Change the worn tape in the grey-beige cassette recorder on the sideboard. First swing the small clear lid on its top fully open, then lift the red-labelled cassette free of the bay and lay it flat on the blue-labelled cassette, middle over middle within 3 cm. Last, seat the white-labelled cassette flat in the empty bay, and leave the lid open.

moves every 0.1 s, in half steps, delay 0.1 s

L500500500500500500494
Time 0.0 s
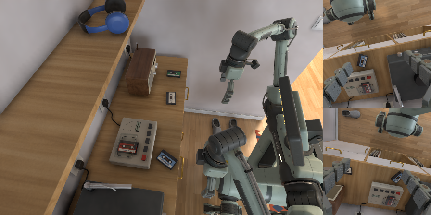C553 R567644381500600500487500401116e631604434 L537649295500600500487500401116e571626227

L499502502
L495504505501500502489e504494501
L488510510502500506500e510488499
L484514515501500510485e515484500
L476520519501500512500e509488502
L471524523502500516495
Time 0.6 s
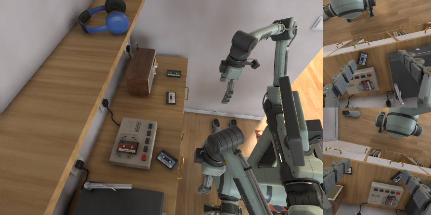C553 R567644381500600500487500401116e631604434 L534651298495600501487500401100e572624228

L464530527503500518500
L461534530504500520493
L458536535504500522500
L455538538505500524494
L451540541503500526500e489504512
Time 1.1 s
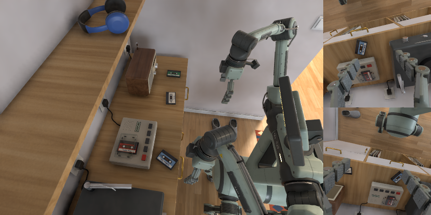C553 R567644381500600500487500401116e631604434 L524660305479598503487500401088e570625229

L450542543504500528494e489504512
L448544544506500529500e484508515
L444544545506500529494e480510516
L442544546506500529500e477510523
L445546547504500530494
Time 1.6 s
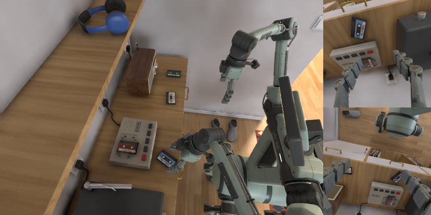C553 R567644380500600500487500401116e631603434 L508673318452587506487500401072e564627235

L446546545504500528500
L446544545506500527494
L448542542506500527500
L449540542506500527495
L453536538505500526500e477516536
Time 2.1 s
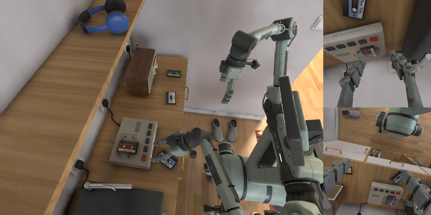C553 R567644381500600500487500401116e631604434 L494684329433574508487500401061e557631242

L454534536505500524500e477516538
L459532532504500522500
L464530527504500520500
L471526523502500516500
L476520519502500514500
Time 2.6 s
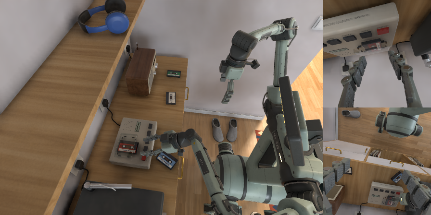C553 R567644381500600500487500401116e631604434 L482694339419557510487500401056e550637252

L481514514501500510500
L488510510502500506500
L495506504
L498500501501500502500
hold
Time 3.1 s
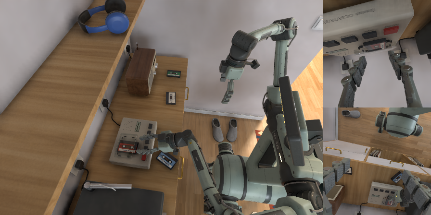C553 R567644381500600500487500401116e631604434 L478697342414550511487500401056e547641256

L500500500
hold
L498502501
L494504502500500500497
L490506503
L488508503
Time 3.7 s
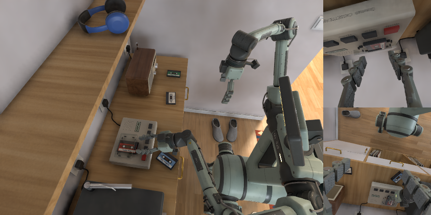C553 R567644381500600500487500401116e631604434 L476698342414550511488500401056e547642257

L487510504e498502507
L485512504500502500495e498500509
L485510506e496506507
L487510506
L488508503
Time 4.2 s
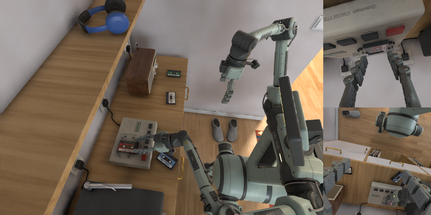C553 R567644381500600500487500401116e631604434 L473701344414550512487500401050e546643258

L490508503
hold
L498502501
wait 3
L502500499500500500490
L502500499500500500490
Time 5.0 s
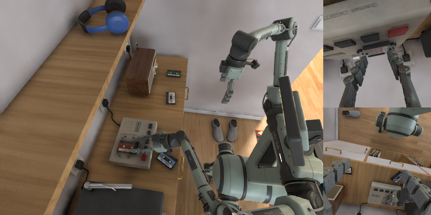C553 R567644381500600500487500401116e631604434 L471702344414550512487500401050e545644259

L500500500500500500488
hold
hold
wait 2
L500498500
L498494501
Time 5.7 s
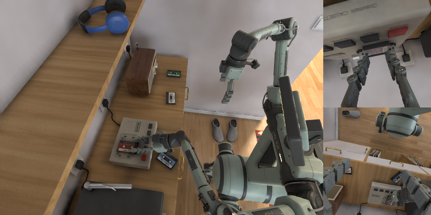C553 R567644381500600500487500401116e631604434 L471702344414550511487500401040e546644259

L498488501
L496484501
L494482502
L492478502
L492478500
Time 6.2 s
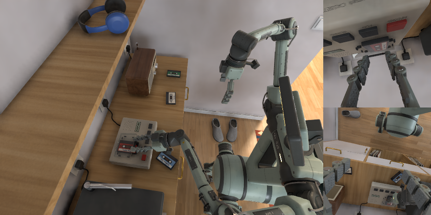C553 R567644381500600500487500401116e631604434 L470699344414550511487500401040e546643259

L490478501e505486503
L488478501
L488482501
L490484501
L490486501
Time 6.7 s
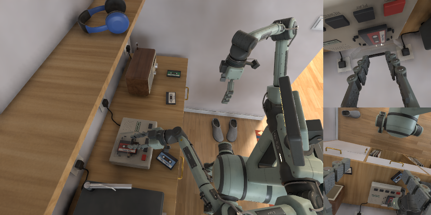C553 R567644381500600500487500401116e631604434 L467693345414551512487500401040e547640260

L492490500
L494494500
L496496501
hold
L500500500
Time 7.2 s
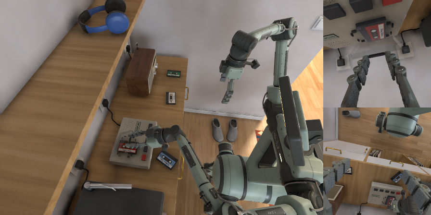C553 R567644381500600500487500401116e631604434 L465691345414551512487500401040e547640260

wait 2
L498498501
L496496501
L494494502
L490492503
L484488502
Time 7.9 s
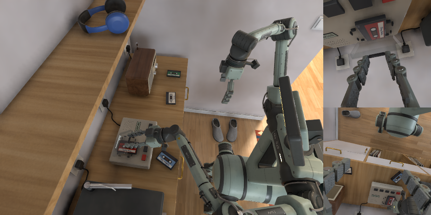C553 R567644381500600500487500401116e631604434 L464690345414550512487500401040e547640261

L482488503
L480488504
L478486502
L476486503e501496510
L472488504e500496515
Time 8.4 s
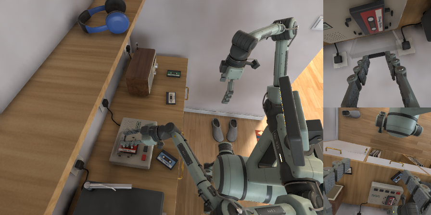C553 R567644381500600500487500401116e631604434 L459687346415551512486500401040e547640262

L470488502
L470492502
L471494502
L474498503
L476500503
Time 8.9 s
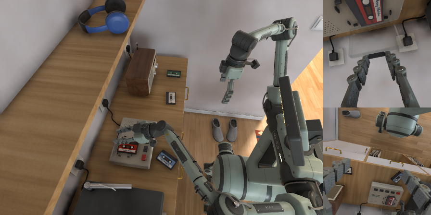C553 R567644381500600500487500401116e631604434 L451684347415551512486500401040e546641266

L478500502
L480502502
L482502501
L487502499
L491502498
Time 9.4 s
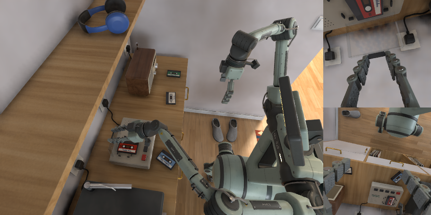C553 R567644381500600500487500401116e631604434 L445684348415551512486500401040e544643270

hold
hold
hold
L498502499
L494502500499498498500
L490502501499500496500
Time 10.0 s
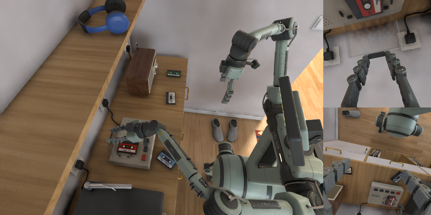C553 R567644381500600500487500401116e631604434 L444684348415551512486500401040e544644270

L488504501500500494500
L488504501500500494500
L486504502498500494500e499500519
L482506503498500494500
L480508504498500494500
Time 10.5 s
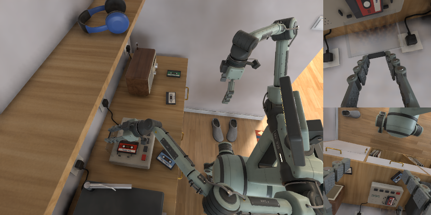C553 R568644380500600500487500401116e631604434 L442684348418556511486500401040e544644274

L484508502499500496500
L488508503499500498500
L490508503
hold
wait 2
L494508502501500502500
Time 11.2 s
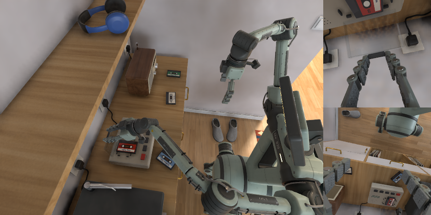C553 R568644380500600500487500401116e631604434 L440684348420559511487500401040e544645277

L496506501
L498506501501500502500
L500506500501500504500
L502506499501500504500
L500506500501500504500
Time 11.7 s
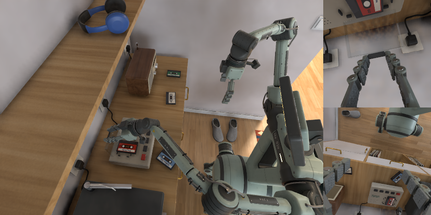C553 R568644380500600500487500401116e631604434 L441684348419557511487500401040e544644275

L500504500501500504500
L500504500501500504500
L502504499501500504500
L504502499
hold
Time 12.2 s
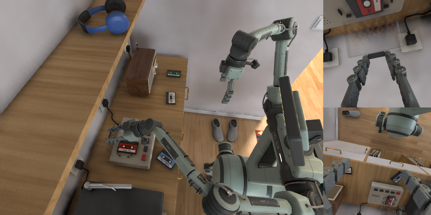C553 R567644381500600500487500401116e631604434 L442684348417554511487500401040e544644273

L502504499
L502504499500500500500
hold
hold
L500504500499500498514
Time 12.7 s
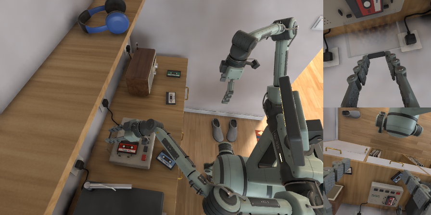C553 R568644381500600500487500401116e631604434 L443684348416553511487500401040e544644273

hold
hold
hold
hold
hold
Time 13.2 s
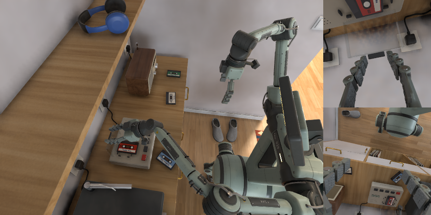C553 R567644381500600500487500401116e631604434 L443684348416554511487500401054e544644273

hold
hold
L504502501500500500504
L508498500499500498507
L516496498498500494500
L522492496500500492511
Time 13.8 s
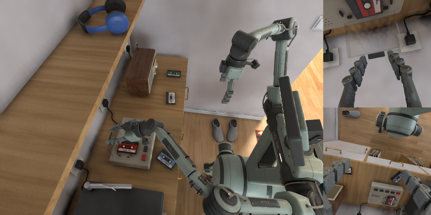C553 R567644381500600500487500401116e631604434 L444684348417555511487500401054e544643272

L529490494499502488500
L536494494497502482504e508480491
L538504493496500480500
L537516491496500478503
L531532491497500476500
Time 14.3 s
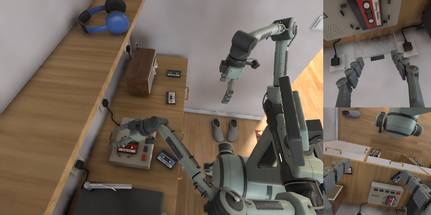C553 R567644381500600500487500401116e631604434 L453683346426566510487500401070e546640269

L524540495498500478503
L518544497496500478500
L512542499496500478503
L508538500496500480500
L506536498497498482500
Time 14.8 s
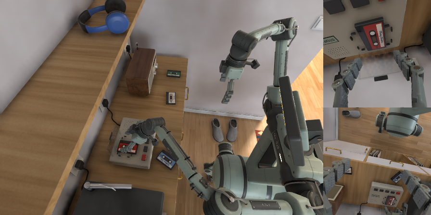C553 R567644381500600500487500401116e631604434 L459694345442581508486500401078e544644270

L504532499498498484500e497512518
L502528499499500488500e498510513
L499518498
L500512500
hold
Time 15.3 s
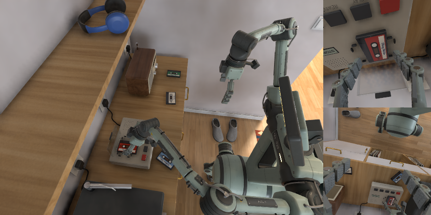C553 R567644381500600500487500401116e631604434 L459702344451587507487500401078e543648274

L500502500
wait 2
L500502500
L498506501
L496512501
L497516503
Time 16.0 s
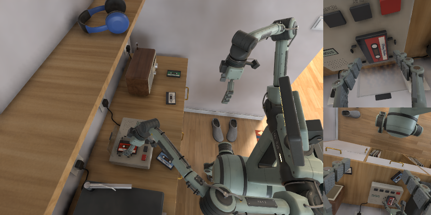C553 R567644381500600500487500401116e631604434 L459703345451587507487500401078e543648274

L499516502
L498514501
L498510501
L498508501
hold
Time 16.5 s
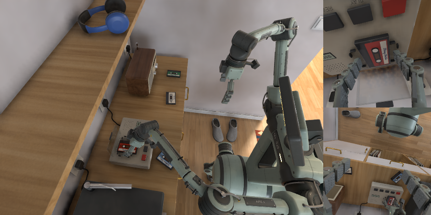C553 R567644381500600500487500401116e631604434 L458707345451587507487500401078e542650274

hold
L501500502500500500481
hold
L500500500
hold
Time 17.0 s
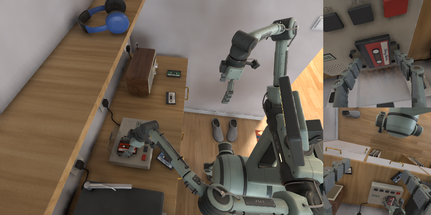C553 R567644381500600500487500401116e631604434 L458707345451587507487500401078e542651275

hold
hold
hold
hold
L500500500500500500495
hold
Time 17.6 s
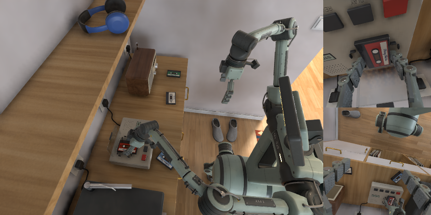C553 R567644381500600500487500401116e631604434 L458707345451587507487500401063e542650275

hold
hold
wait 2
L500496500
L500492500
L500482500
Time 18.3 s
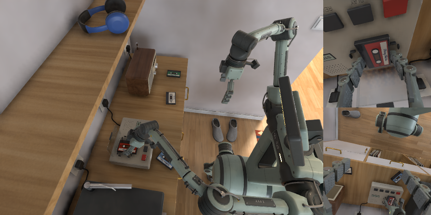C553 R567644381500600500487500401116e631604434 L458707345451587507487500401063e542650275

L502476499
L508470500
L516468498
L527470494500504500500e510472476
L541478490500508500500
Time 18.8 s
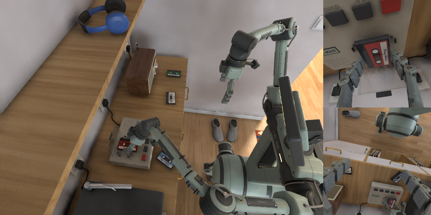C553 R567644381500600500487500401116e631604434 L461699345450587507487500401063e544645272

L551486488499512498500
L555490488499516498500
L559494487499518498500
L562496484499520498500e515488444
L564498484499520498500e518488445
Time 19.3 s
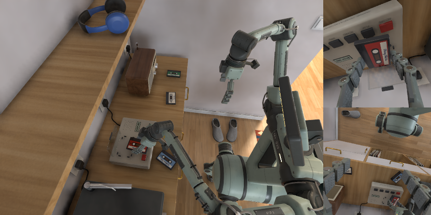C553 R567644381500600500487500401116e631604434 L474696342451586513475500403063e546642260

L565502486499520498500e514496448
L565506488499520498500e513500452
L565510488499520498500e515502452
L565514488499520498500e516506454
L563516486499520498500e515508456
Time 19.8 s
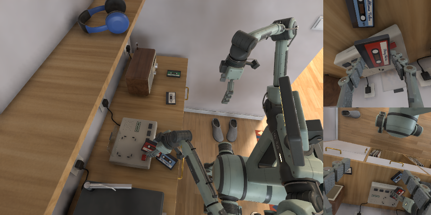C553 R567644381500600500487500401116e631604434 L493697338454586522456500410063e551641245

L556520486499518498500e514508461
L549528488499516498500
L537536491499514498500
L524542495499510498500
L512542497
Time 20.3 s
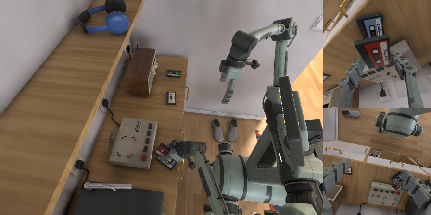C553 R567644381500600500487500401116e631604434 L507703335459587529442500418063e554644236

L503538497500502500500
L499532498
L496524499
L496518501
L498512501
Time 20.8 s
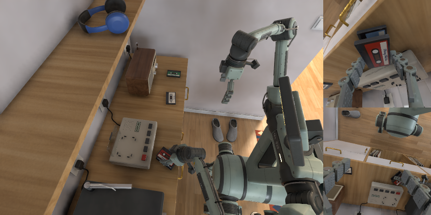C553 R567644381500600500487500401116e631604434 L508713334460587530440500420063e553649234

hold
hold
hold
L500502500
L500504500
L500508500e500498500
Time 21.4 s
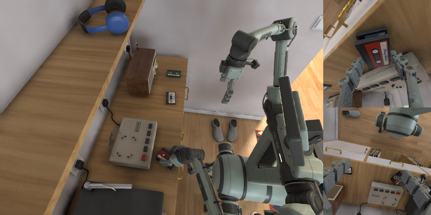C553 R567644381500600500487500401116e631604434 L508715335460587530440500420063e553650235

L498510501e500498500
L498510501e499502498
L499510498
L500510500
L500508500
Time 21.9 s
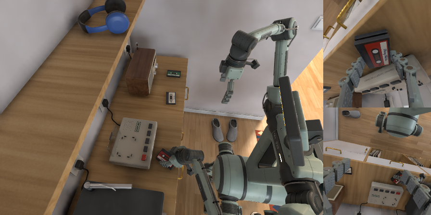C553 R567644381500600500487500401116e631604434 L508718335460587530440500420063e552650235

hold
hold
L500502500500500500519
hold
hold
L500500500
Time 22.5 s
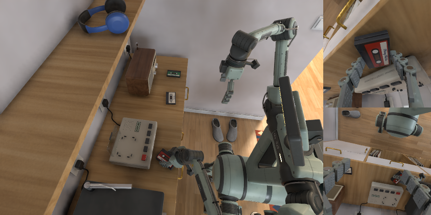C553 R567644381500600500487500401116e631604434 L508719334460587530440500420066e552650235

hold
hold
L502496499
L502488499
L505476496
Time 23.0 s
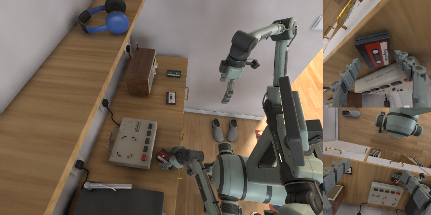C553 R567644381500600500487500401116e631604434 L508718334460587530440500420082e552650235

L508464491
L509450487
L510440478e523474477
L514434469500498500500e529472471
L518432460500492500500e532474468
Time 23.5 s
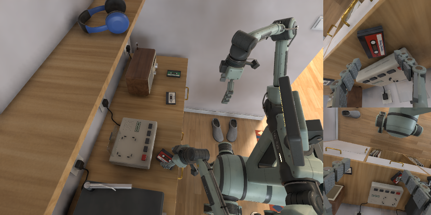C553 R567644381500600500487500401116e631604434 L511705330460587530440500420082e556646231

L522434452499488498500e537476462
L525436443499486498500
L529438435500484500500
L530442431500482500500
L530450429498482499500
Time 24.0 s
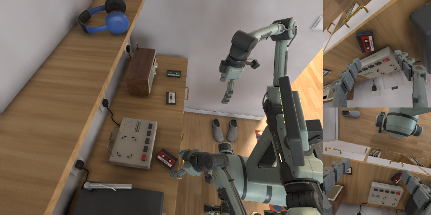C553 R567644381500600500487500401116e631604434 L519685313456586525453501412082e570640217

L528456430498484499500
L524458433499484498500
L523462435499486498500e544502465
L521470444498488501500
L518476453498488501500
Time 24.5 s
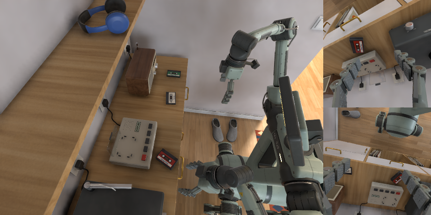C553 R567644381500600500487500401116e631604434 L526674295453586518465500406082e583642206

L512484463499490498500
L507490475499494498500
L504496486
hold
L500500500
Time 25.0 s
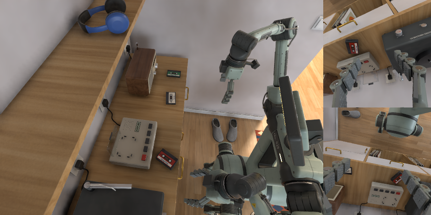C553 R567644381500600500487500401116e631604434 L528671289453587516469500405082e586643203

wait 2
R501500502
R497498511501502502500
R494496529500506506500
R492496550499510511500e531514520
R489496572499512513500e541520526
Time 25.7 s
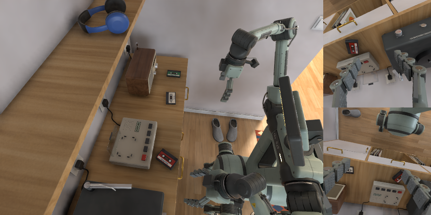C553 R567644384498600500484500401116e632605435 L528671289453587515469500405082e586643203

R489496591499516517500e547528534
R489500607499518519500e556538542
R493506623499518519500e557548546
R496516632499520519500e560560549
R500530637499520519500e556572551 L500500500
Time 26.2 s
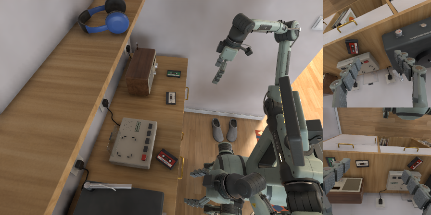C553 R563644414480598499468493405116e649618449 L528671289453587516469500405082e586643203

R502546637499518517500e552586552
R500564631498516515500e541594549
R494580618499512513500e528602546
R485592600501506510500e512606542
R470602577503502510500e496606537
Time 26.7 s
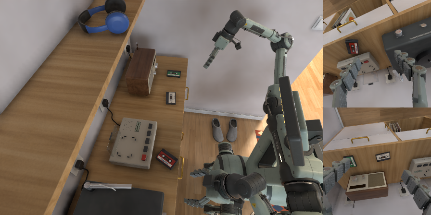C553 R562661449465594498458483411116e658646463 L528671289453587516469500405082e586643203

R457608554504496507500
R446604528505490505500e461598524
R435598506508486506500e449590517
R429590485510482505500e443584510 Le500500500
R422574468510480507500e431572505
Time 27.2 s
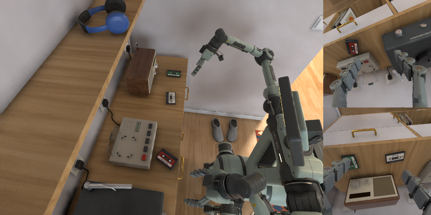C553 R549686459459591498465482408116e650669469 L528671289453587515469500405082e586644203

R413560450515476508500e421564500
R421550443514476506500e428544496
R432534445515478508500e435530492
R439522447515480508500e443524491
R449516452512484507500e452514491
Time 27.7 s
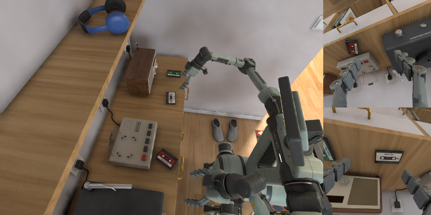C553 R527702445454589500488494401116e627685467 L528671289453587515469500405082e586643203

R462508461508486506500e467510493
R473504472505490505500e476504495
R485502485503494503500e489506497
Re498504499
hold
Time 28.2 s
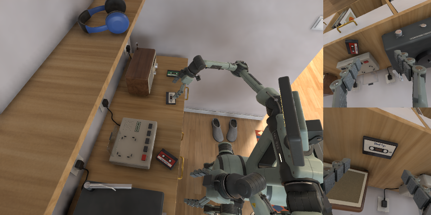C553 R519704437450587501498500400116e621687466 L528671289453587515469500405082e586643203

R502502499
hold
R500500500
R498502501
R498508501
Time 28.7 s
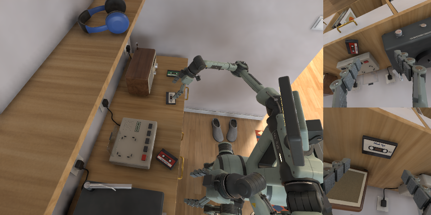C553 R519704437450587501498500400116e621687466 L528671289453587515469500405082e586643203

R496518501
R494522500
R492526500
R492532500
R490534503
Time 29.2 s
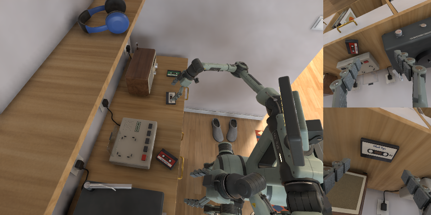C553 R517711437450587501498500400116e622689466 L528671289453587515469500405082e586643203

R491534505
R492534502
R494532500
R494530500
R494526502
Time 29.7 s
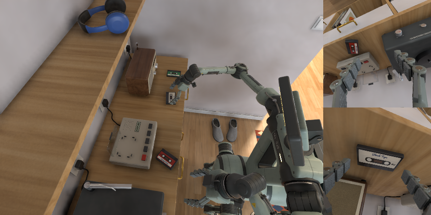C553 R515720437450587500498500400116e622691465 L528671289453587515469500405082e586643203

R496518501
R498512501
hold
hold
R499498498500500500479
hold
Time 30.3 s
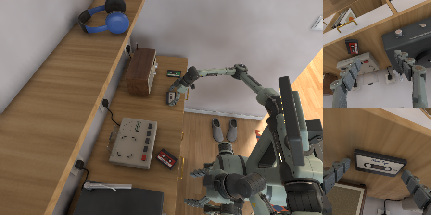C553 R514723437450587501498500400116e622692465 L528671289453587515469500405082e586643203

R500500500
hold
hold
hold
hold
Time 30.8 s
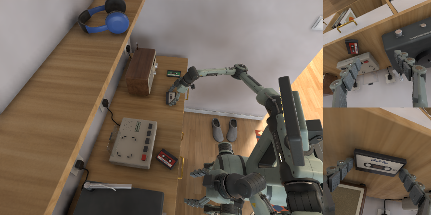C553 R514723437450587501498500400101e622692465 L528671289453587515469500405082e586643203

R499502498500500500500
hold
hold
hold
R500498500
R500494500
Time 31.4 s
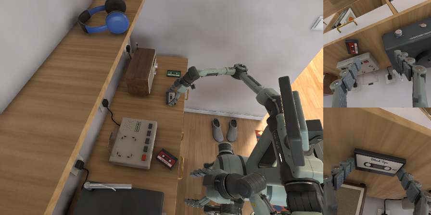C553 R514723437450587501498500400099e622692465 L528671289453587515469500405082e586643203

R500486500
R499476498
R499470498
R497464497
R496458493
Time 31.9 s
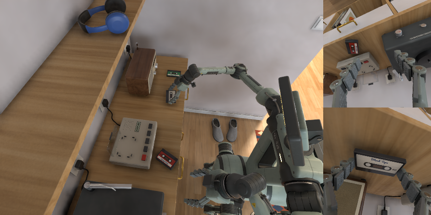C553 R514717437450587501498500400099e621691465 L528671289453587515469500405082e586643203

R494452487
R490452480500502500500
R484454473
R475460463500502500500
R470466454
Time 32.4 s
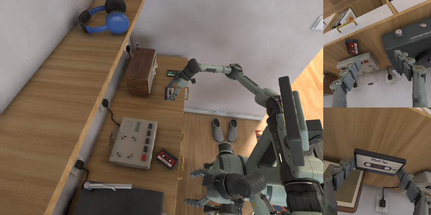C553 R510704430450587501497500400099e609690461 L528671289453587515469500405082e586643203

R466472445502502499500
R462478440501504502500
R458482435
R455486432500502500500
R453488430500502500500
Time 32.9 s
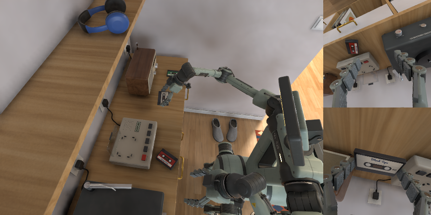C553 R501698415450587503495500400099e594689454 L528671289453587515470500405082e586643203

R453490430501502502500
R455492430501504502500
R456494427
R456494425498502501500
R454494428e450492442
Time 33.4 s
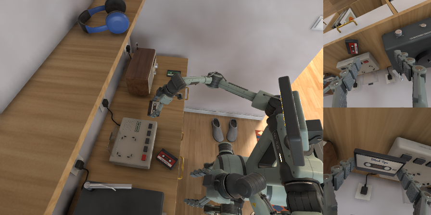C553 R487695392451587504491500400099e574685436 L528671289453587515470500405082e586643203

R452496428501502502500e450492435
R453496430501504502500
R455498430
R455500432499502502500
R457502435
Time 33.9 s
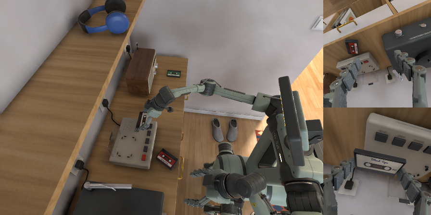C553 R474695372451587506489500401099e562681418 L528671289453587515470500405082e586643203

R457504437501502502500
R458506441501502502500
R459506445e479494435
R462508448e482492438
R463510452e488490445
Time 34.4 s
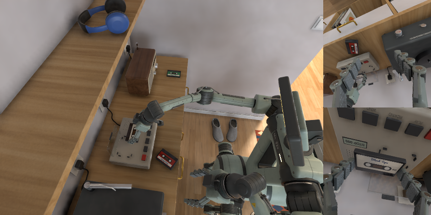C553 R463697356451587507487501401099e555677399 L528671289453587515469500405082e586644203

R467510457499502502500
R471516463
R477520471
R484524482
R489526491
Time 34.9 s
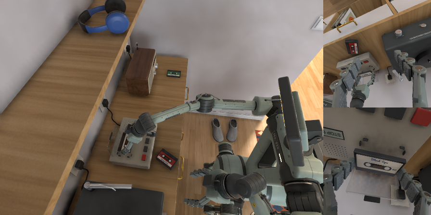C553 R456701346451587507486500401099e554675387 L528671289453587515469500405082e586644203

R495524497
R498518501
R501512502
hold
hold
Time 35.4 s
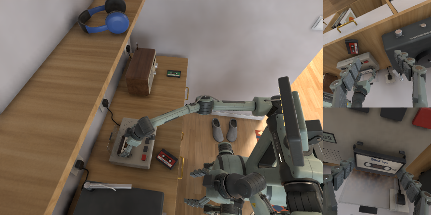C553 R456706346450587507486500401099e554677387 L528671289453587515469500405082e586644203

hold
R500500500
R500502500500498500500
R501506502
R501506502
R500506500
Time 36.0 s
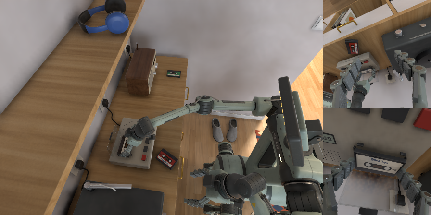C553 R456707346450587506487500401099e554678388 L528671289453587515469500405082e586644203

R500504500
hold
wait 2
R500502500
hold
R500504500
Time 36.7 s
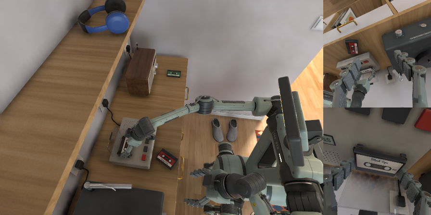C553 R456708346450587506487500401099e554679388 L528671289453587515469500405082e586644203

R500506500
R500508500
R500506500
R500504500
hold
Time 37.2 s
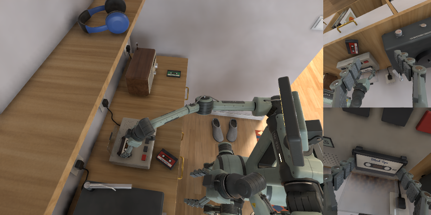C553 R456709346450587506487500401099e554679388 L528671289453587515469500405082e586644203

R500502500
hold
hold
R500502500500500500517
hold
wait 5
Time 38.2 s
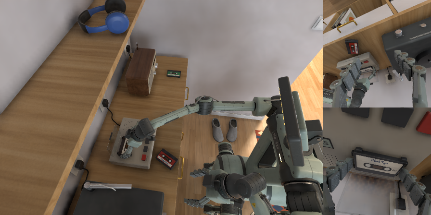C553 R456709346451587506487500401113e554680388 L528671289453587515469500405082e586644203

hold
R500496500
R502490499
R507482502
R511472503
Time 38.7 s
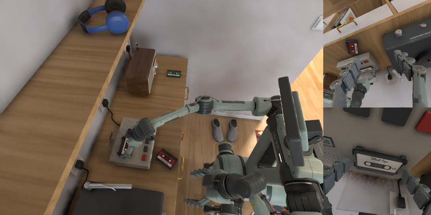C553 R456707346450587506487500401116e554679389 L528671289453587515469500405082e586644203

R519462507
R528454511
R537452519e505496532
R545452525
R553452533
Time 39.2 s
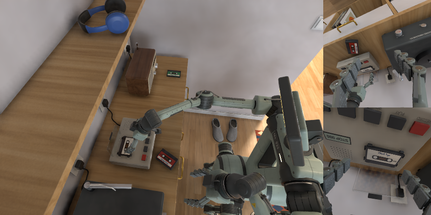C553 R464696350450586506487500401116e555677395 L528671289453587515469500405082e586644203

R559452539
R566454541499498498500
R571460544e522482569
R574466549501498498500e531468579
R578468555501496498500e542456588
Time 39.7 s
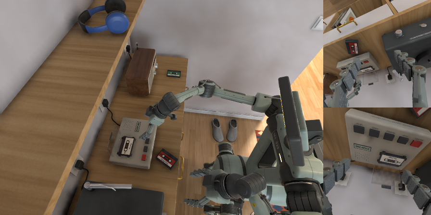C553 R483683363449586506489500401116e561673417 L528671289453587515469500405082e586643203

R579472558e554452593
R579476558499496496500e557456583
R576478555e561460576
R574480554499498496500e558472565
R569482551501496498500e553490555
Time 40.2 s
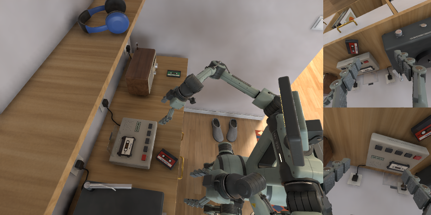C553 R503676377449586504492500400116e573663436 L528671289453587515469500405082e586644203

R561482547e554484549
R556484542499498496500e557478546
R552488537499498496500
R545490533
R537490527499498498500
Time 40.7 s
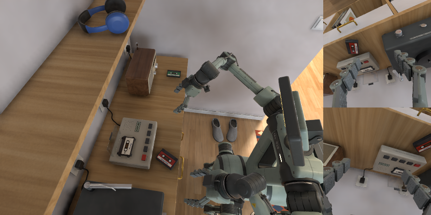C553 R520672390450586503494500400116e590660452 L528671289453587515469500405082e586644203

R529494521
R518496513
R510498507
hold
hold
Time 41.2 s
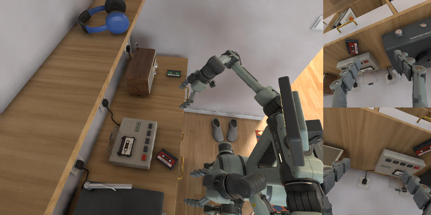C553 R525671394450587502495500400116e595660455 L528671289453587515469500405082e586644203

hold
hold
hold
hold
hold
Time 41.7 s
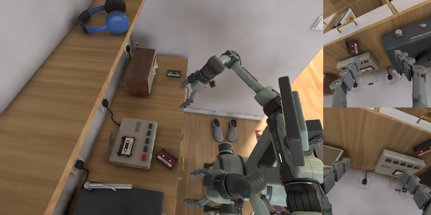C553 R525671393450587502495500400116e595660455 L528671289453587515469500405082e586643203

hold
hold
hold
hold
hold
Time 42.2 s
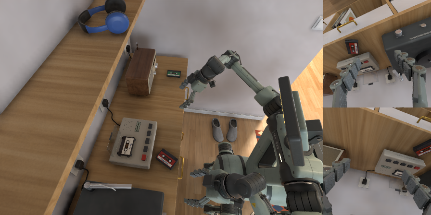C553 R525671393450587502495500400116e595660455 L528671289453587515469500405082e586643203

done
